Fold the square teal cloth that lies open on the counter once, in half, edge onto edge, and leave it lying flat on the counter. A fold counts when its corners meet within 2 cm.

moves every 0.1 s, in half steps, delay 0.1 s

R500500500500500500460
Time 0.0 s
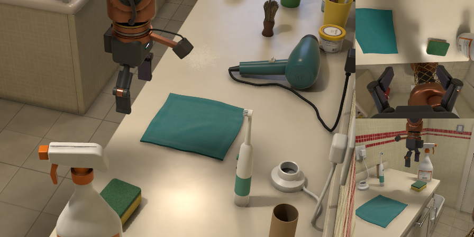C539 R481659470500600500470500405096e424580465

R506504512500500500460
R516512530500500500460
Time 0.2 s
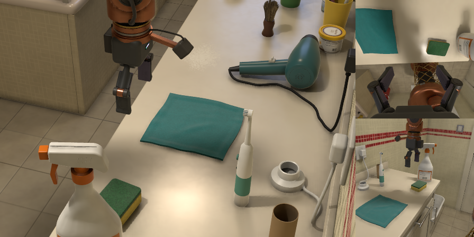C539 R481659470500600500470500405093e424580465

R528522551500502500460
R537528567500502500461
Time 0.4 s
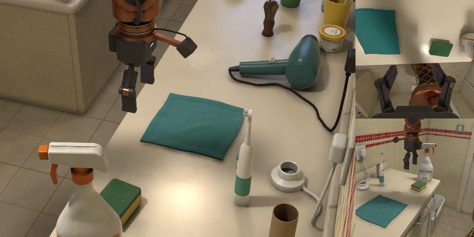C539 R483661474499600500470500405078e426581467

R541538577
R543546586501502498500
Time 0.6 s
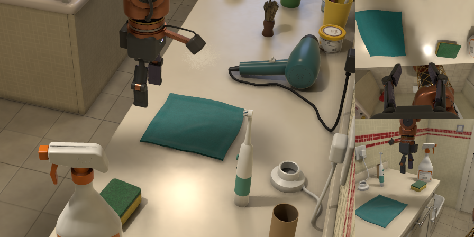C539 R488664481499600500469500405060e430584472

R542548587
R543550588501502498500
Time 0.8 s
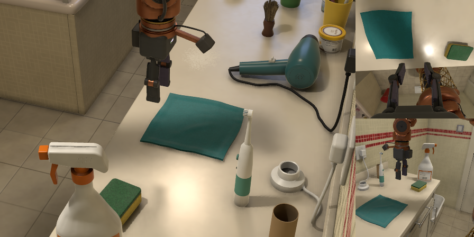C539 R492669491499600500469500405043e435589478

R542554580
R536554571501502498500
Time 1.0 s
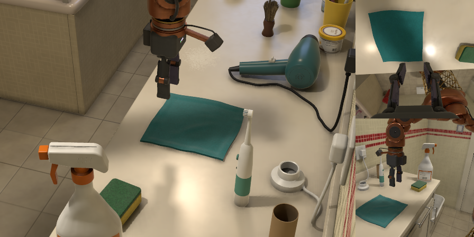C539 R497674500499600500468499405044e441594485

R527546555
R518540541501502498500
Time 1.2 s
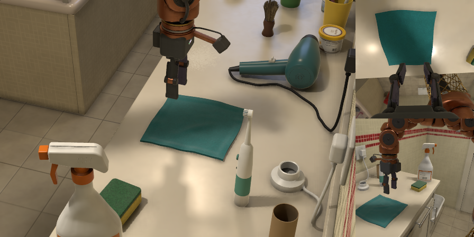C539 R501679507499600500467499405044e445599491

R510526524
hold
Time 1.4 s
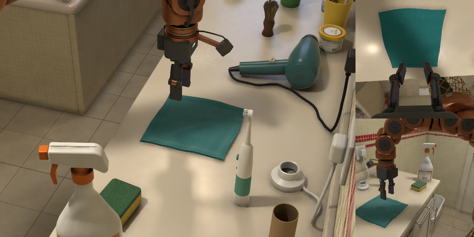C539 R502684511499600500467499406044e448603494

R503500499
R501500498
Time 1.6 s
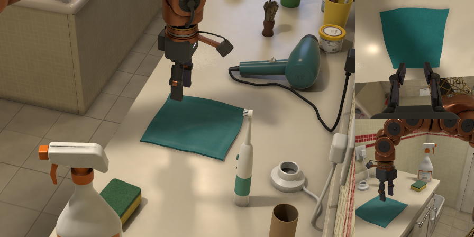C539 R502684511499600500467500406044e448604495

hold
R508508496
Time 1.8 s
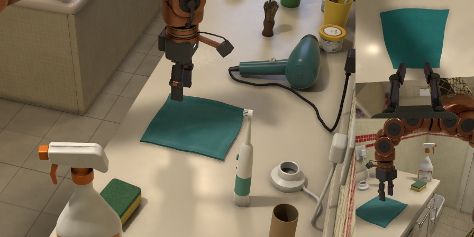C539 R503684511500600500467500406044e448604495

R523522492500502500500
R532536488500504500500
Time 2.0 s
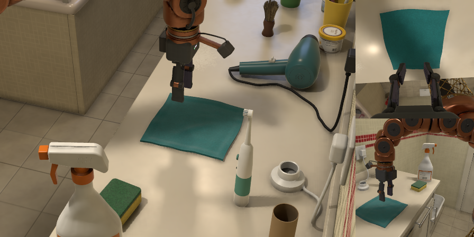C539 R504685511500600500467500406044e449605495

R532548488
R527556489500504500500
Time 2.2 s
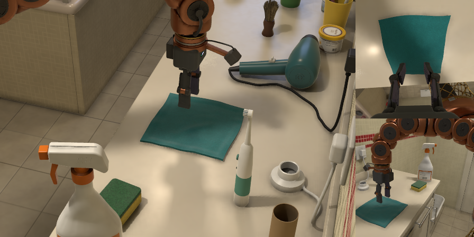C539 R508689510500600500465500406044e452608494

R523556492
R515550493501502498500
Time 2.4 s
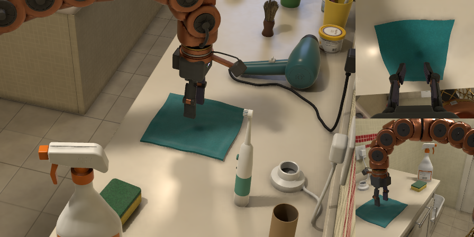C539 R510695509499600500464500407044e455613494

R506542495501502498500
R501528498
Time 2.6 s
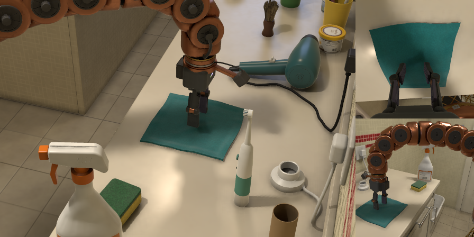C539 R512700508499600500463500407044e458617494

R500520500498502499500
R503510499
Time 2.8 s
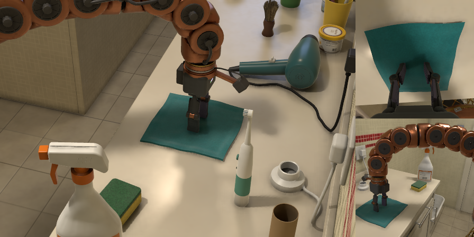C539 R512703508500600500463500407044e458619494

hold
hold
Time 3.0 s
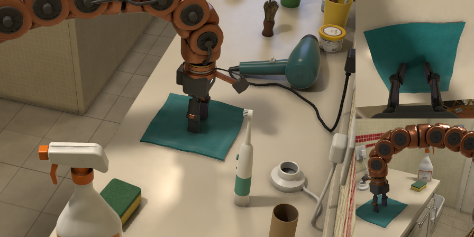C539 R512703508500600500462500407044e458619494

R500506500500500500460
R500506500500500500490
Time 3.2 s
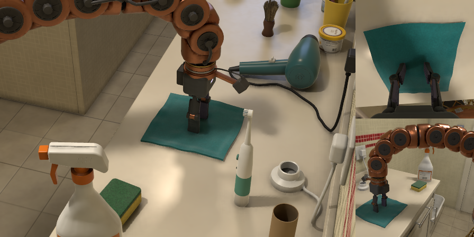C539 R512703508500600500462500407044e458619494

R500506500500500500490
R498506499500500500490
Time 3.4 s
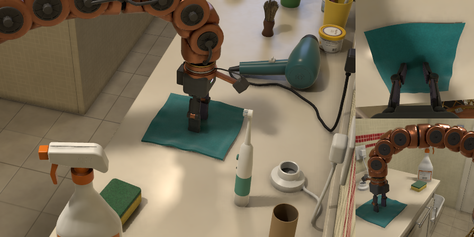C539 R512703508500600500462500407036e458619494

R498506499500500500490
R500506500500500500490
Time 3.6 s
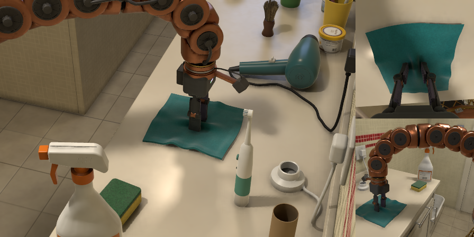C539 R512703508500600500462500407028e458619494

R501508498500500500490
R501508498500500500490
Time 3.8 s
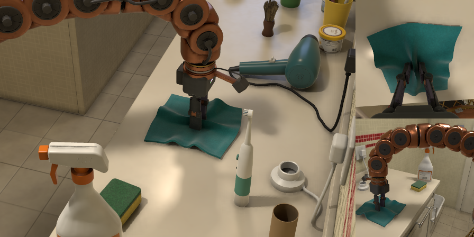C539 R512703508500600500462500407020e458619494

R500508500500500500491
R500506500499500502494
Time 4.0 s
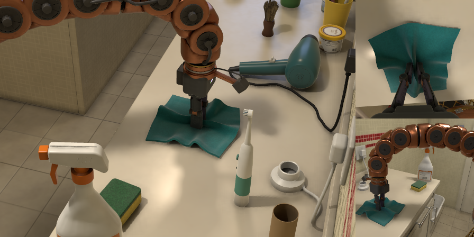C539 R512703508500600500462500407009e458619494

hold
hold
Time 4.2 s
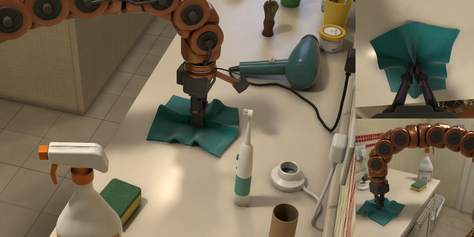C539 R512703508500600500462500407006e458619494

hold
hold
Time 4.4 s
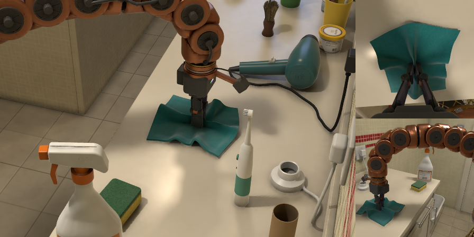C539 R512703508500600500462500407005e458619494

R498506499500500500490
hold
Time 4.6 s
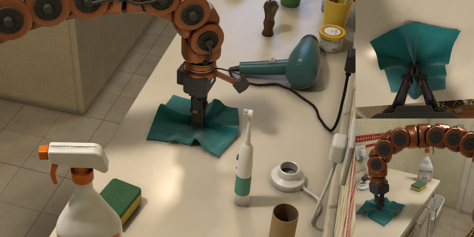C539 R512703508500600500462500407005e458619494

hold
R499496497
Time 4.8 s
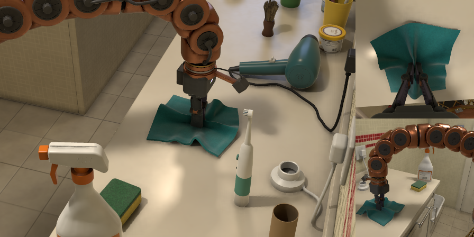C539 R512703508500600500462500407004e458619494

R499478497
R499460494503500499500
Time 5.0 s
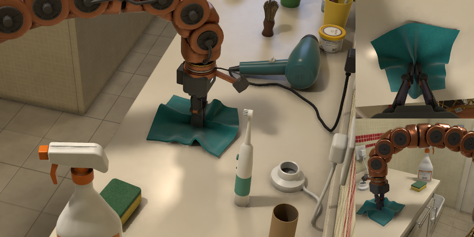C539 R512702508500600500462500407004e458619494

R497448491507500497500
R495446482509500497500
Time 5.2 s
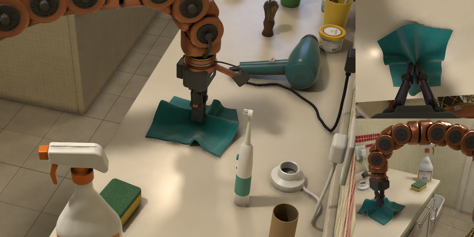C539 R512697507501600501462501407004e457616493

R494450477512500496500
R496464481509500497500
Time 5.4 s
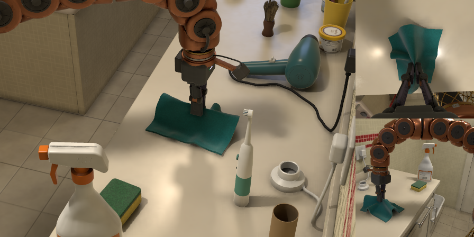C539 R512692505502600505462505408004e455612490

R498482492
hold
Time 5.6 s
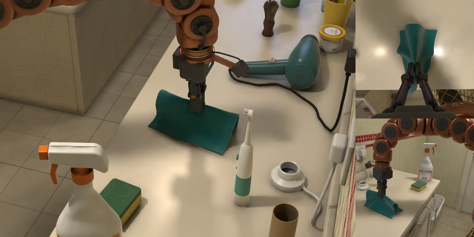C539 R511688503504600508462509408004e453609487

R500500500
hold
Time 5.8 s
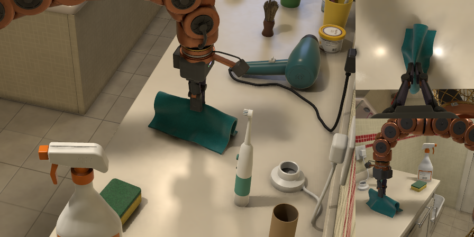C539 R511688504503600508462508408004e453608487

hold
R493488478509500497500
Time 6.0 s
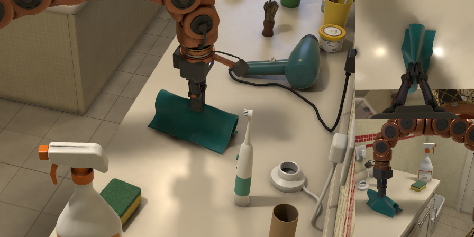C539 R511688503503600508462508408004e453608487

R485476455516500494500
R477476438516500494500
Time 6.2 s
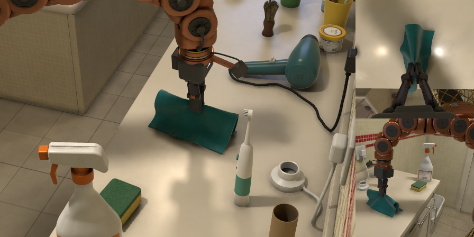C539 R510687500505599511462512408004e452607484

R474488436515500496500
R476500430513500495500
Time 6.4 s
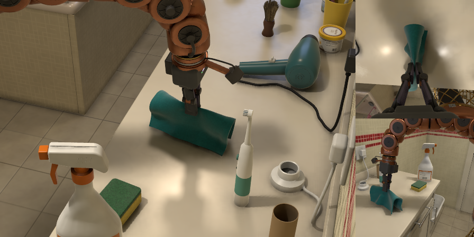C539 R508685494507598517463518409004e449603476

R479506429513500495500
R478516434511498498500
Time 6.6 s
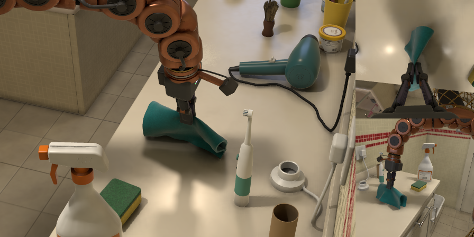C539 R505685486510597522463524410004e445601468

R479526439509500497500
R478534444509500497500
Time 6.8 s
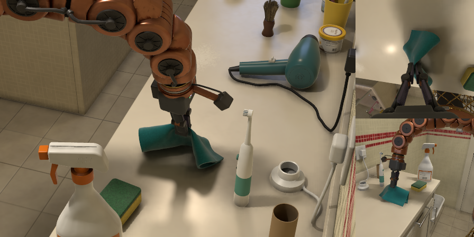C539 R503687480510596526464528411004e443600460

R476540447509500497500
R483540451507500497500
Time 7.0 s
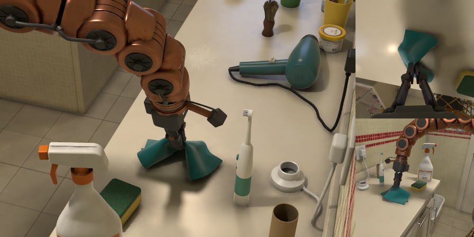C539 R500691474512595529464531412004e441602453

R481538460504500498500
R487532474
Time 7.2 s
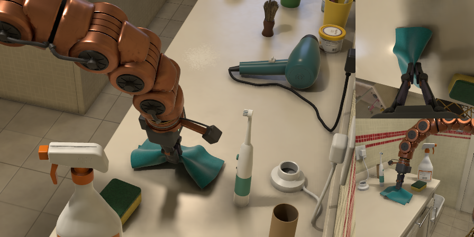C539 R498696469513594531465534413004e440604447

R494520484
R497508493
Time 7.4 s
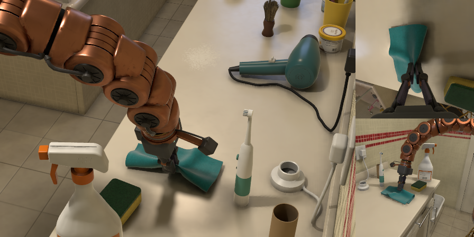C539 R497699466513594532465534413004e439606444

R499502497
hold
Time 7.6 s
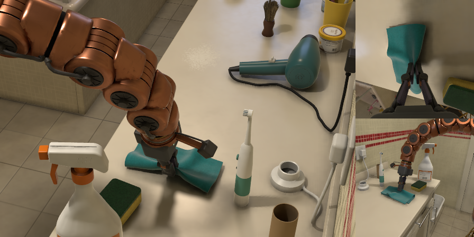C539 R497699466513594531465534413004e439606443

hold
hold
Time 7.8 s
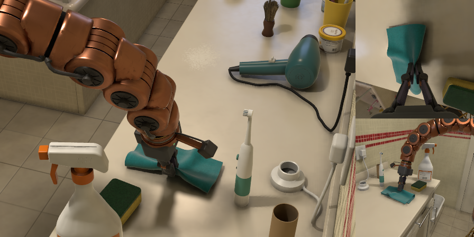C539 R497699466513594531465534413004e439606443

R500500500500500500534
hold
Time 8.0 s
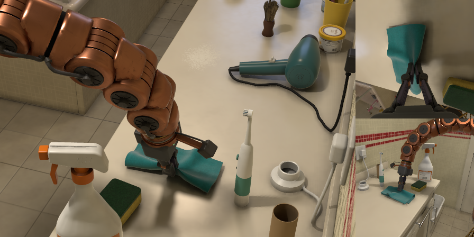C539 R497699466513594531464534413005e439606443

hold
hold
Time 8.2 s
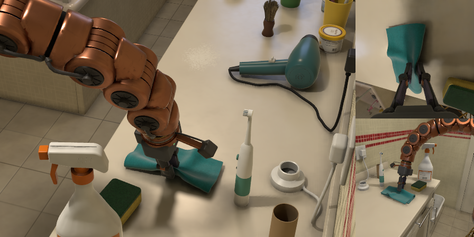C539 R497700466513594531464534413017e439606443

hold
hold
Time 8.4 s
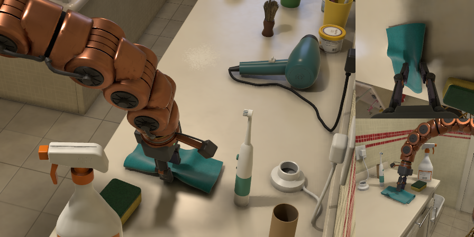C539 R497699466513594531464534413033e439606443

R498498499
R498488496
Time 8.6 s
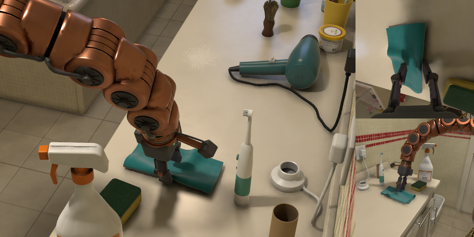C539 R497699466513594531465534413038e439606443

R495474494
R496470492501510503500
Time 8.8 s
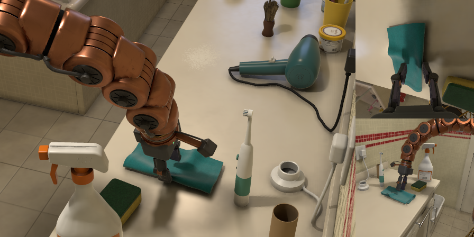C539 R497698465513594531465534413038e439606443

R498474492498524506500
R503478492497532508500
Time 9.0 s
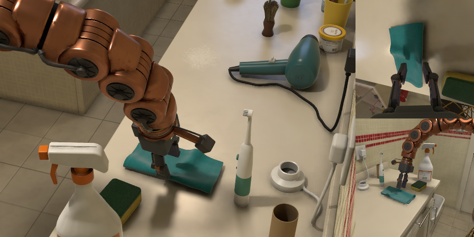C539 R496694465514594531460533415038e437603443

R503476495497534508500
R506476499497534508500
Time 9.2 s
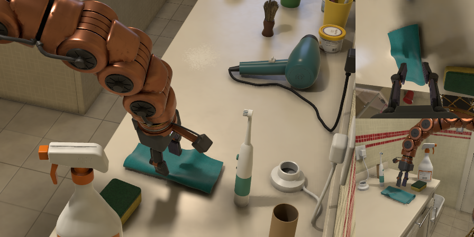C539 R496692464514595528449531420038e436601444

R508478503497534508500
R512480508498534506500
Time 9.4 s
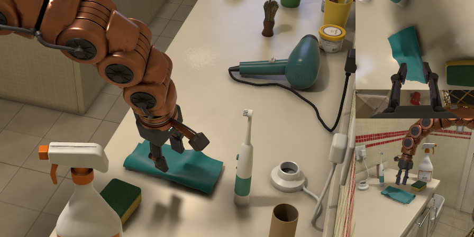C539 R497689464515596525438529427038e436599447

R514484512498534506500
R516488516499534509500
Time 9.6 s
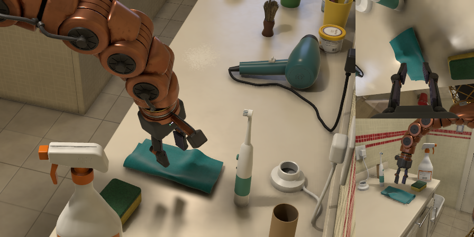C539 R498687465516596522429527435038e436597450

R518490520499534509500
R516494519497534508500
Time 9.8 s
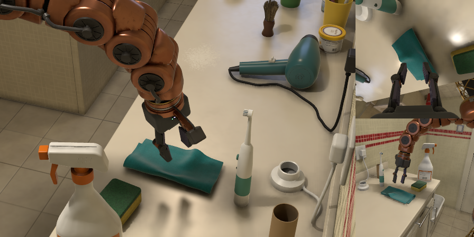C539 R500686466515597520420524445038e437597453

R516496519497534508500
R518498520498534506500
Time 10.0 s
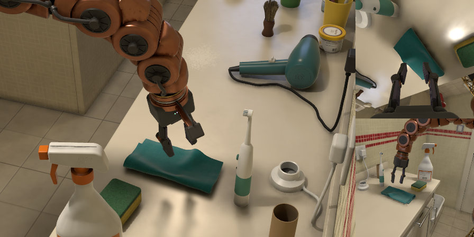C539 R502686469514598516413520455038e439597457

R518498520498534506500
R516500519497534508500
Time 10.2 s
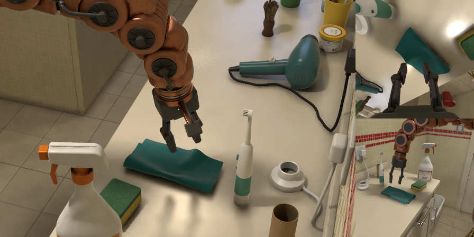C539 R504685471514598514408518466038e441597461

R516502519497532508500
R510502514498522503500
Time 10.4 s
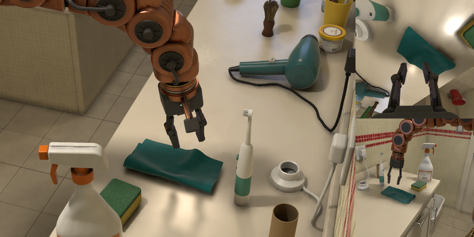C539 R506685473512599511403515478038e443598464

R505502506
hold
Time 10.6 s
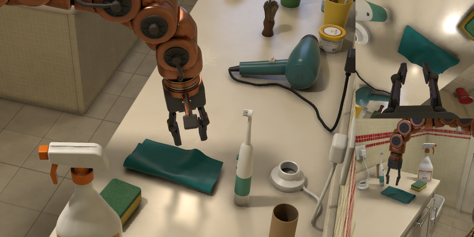C539 R507686474512599509402514485038e444599467

R500500500
hold
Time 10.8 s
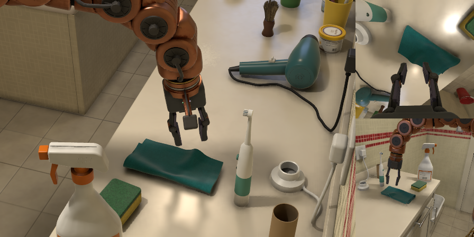C539 R507686474512599510402514485038e444599467

hold
R508512503499514504500
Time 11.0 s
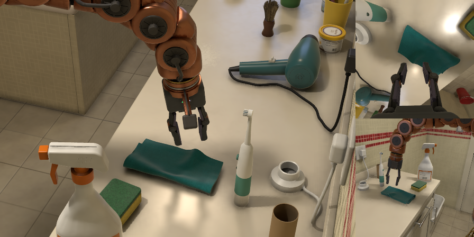C539 R507686474512599510402514485038e444599467

R514524505498530506500
R517536507497536508500
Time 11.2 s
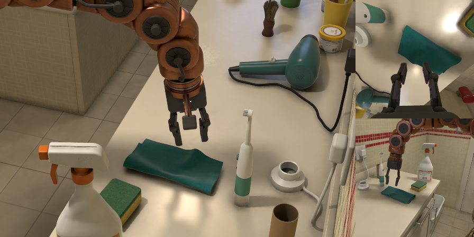C539 R508687474511599509401512492038e445600467

R513538506497536508500
R511542505497536508500
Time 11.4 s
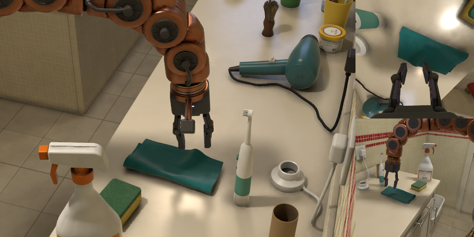C539 R510691475509599506400509505038e448603469

R507542505497536508500
R504540501497536508500
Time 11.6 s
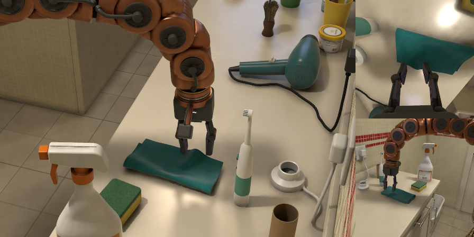C539 R511696476506600504402506518038e451607471

R501532498498536506500
R498524499498536506500
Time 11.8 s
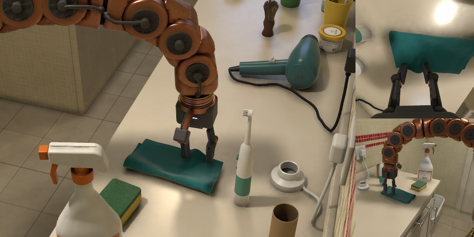C539 R511700476504600502405503531038e454611472

R494518501497534508500
R496512502498522506500
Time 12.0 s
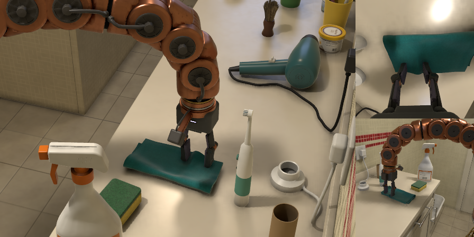C539 R511702476502600501410501543038e456613472

hold
hold
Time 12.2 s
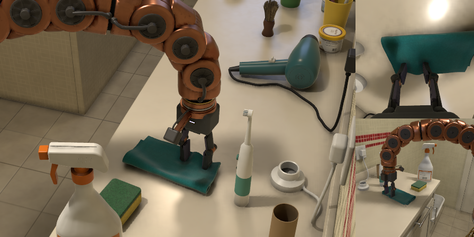C539 R510702476500600500413500549038e457614473

hold
R500504500500500500540
R500504500500500500540
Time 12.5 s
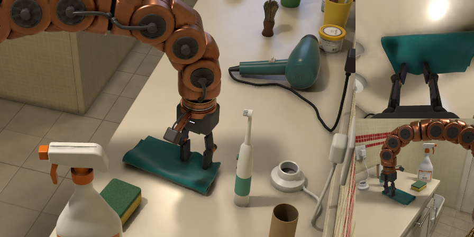C539 R510702476500600500413500549038e457614473

R500504500500498500540
R502504501501498498540
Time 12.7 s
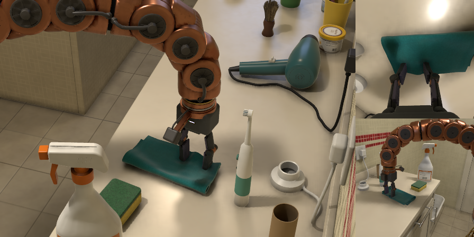C539 R510702476500600500413500550044e457614473

R502502501
hold
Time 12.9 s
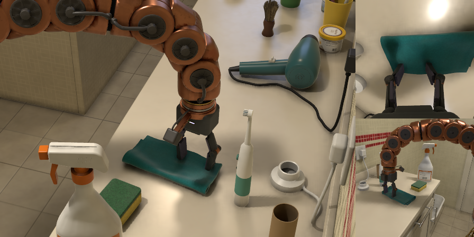C539 R510703476500600500413500549061e457614473

hold
hold
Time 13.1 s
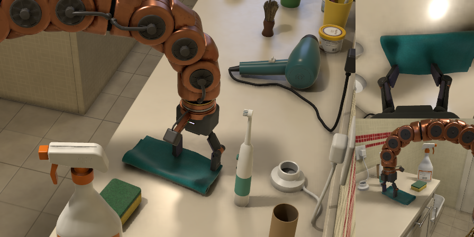C539 R510703476500600501413500549079e456614473

hold
hold
R500492500
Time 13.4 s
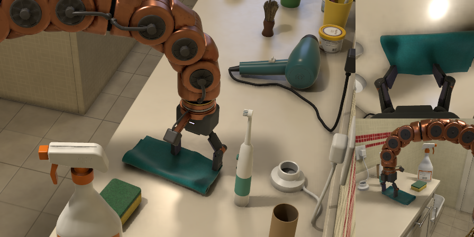C539 R510703476500600501413500549082e456614473

R498480499
R494458501
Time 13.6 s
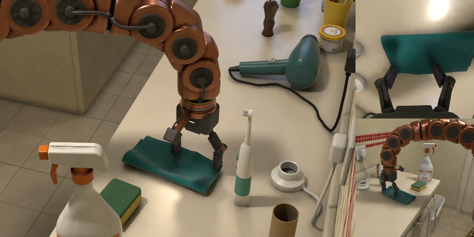C539 R510702476501600501413500549082e456614473

R492436502
R482420502
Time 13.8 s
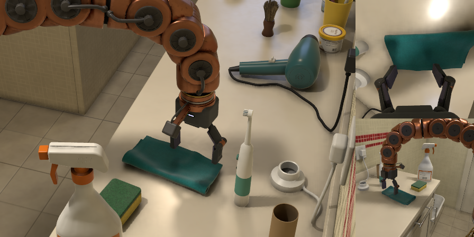C539 R510697476501600501413501549082e455611473

R473412501
R463416501
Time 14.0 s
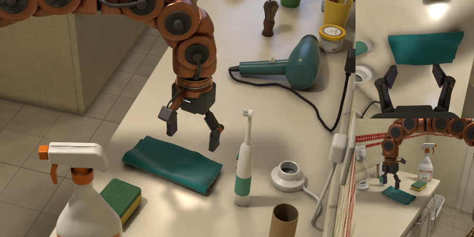C539 R508688476501600501413501549082e452606473

R453434501
R459456503
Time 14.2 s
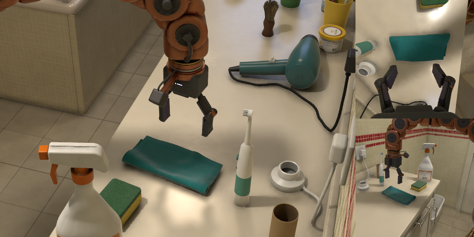C539 R503680476502600501413501549082e447600473

R477478501
hold
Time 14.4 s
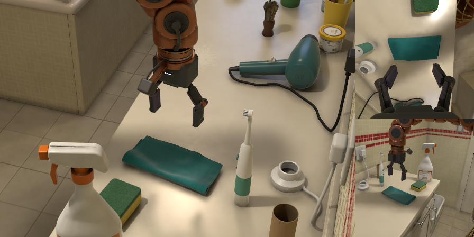C539 R499675477502600501413501549082e442595474

hold
hold
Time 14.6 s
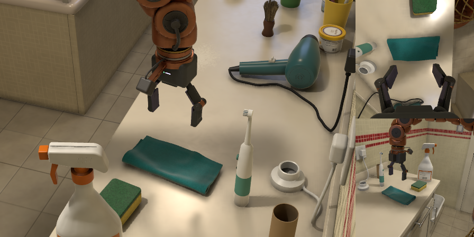C539 R499675477501600501413501549082e442595474

hold
hold
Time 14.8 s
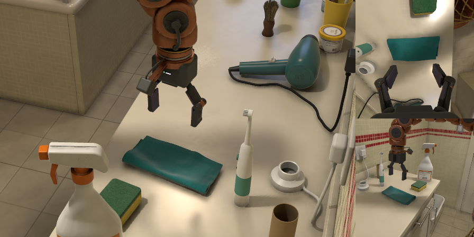C539 R499675477501600501413500549082e442595474

hold
hold
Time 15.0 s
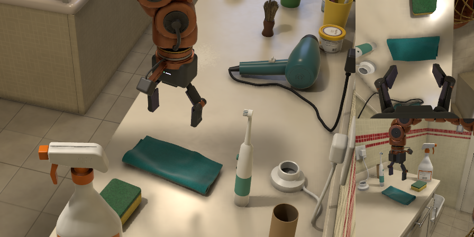C539 R499675477501600501413500549082e442595474

hold
hold
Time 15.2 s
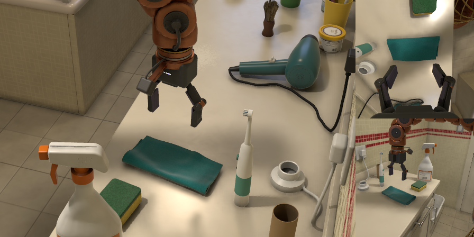C539 R499675477501600501413500549082e442595474

hold
hold
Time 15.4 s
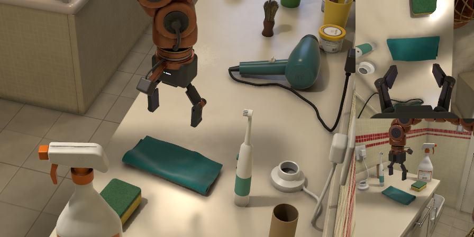C539 R499675477501600501413500549082e442595474

done
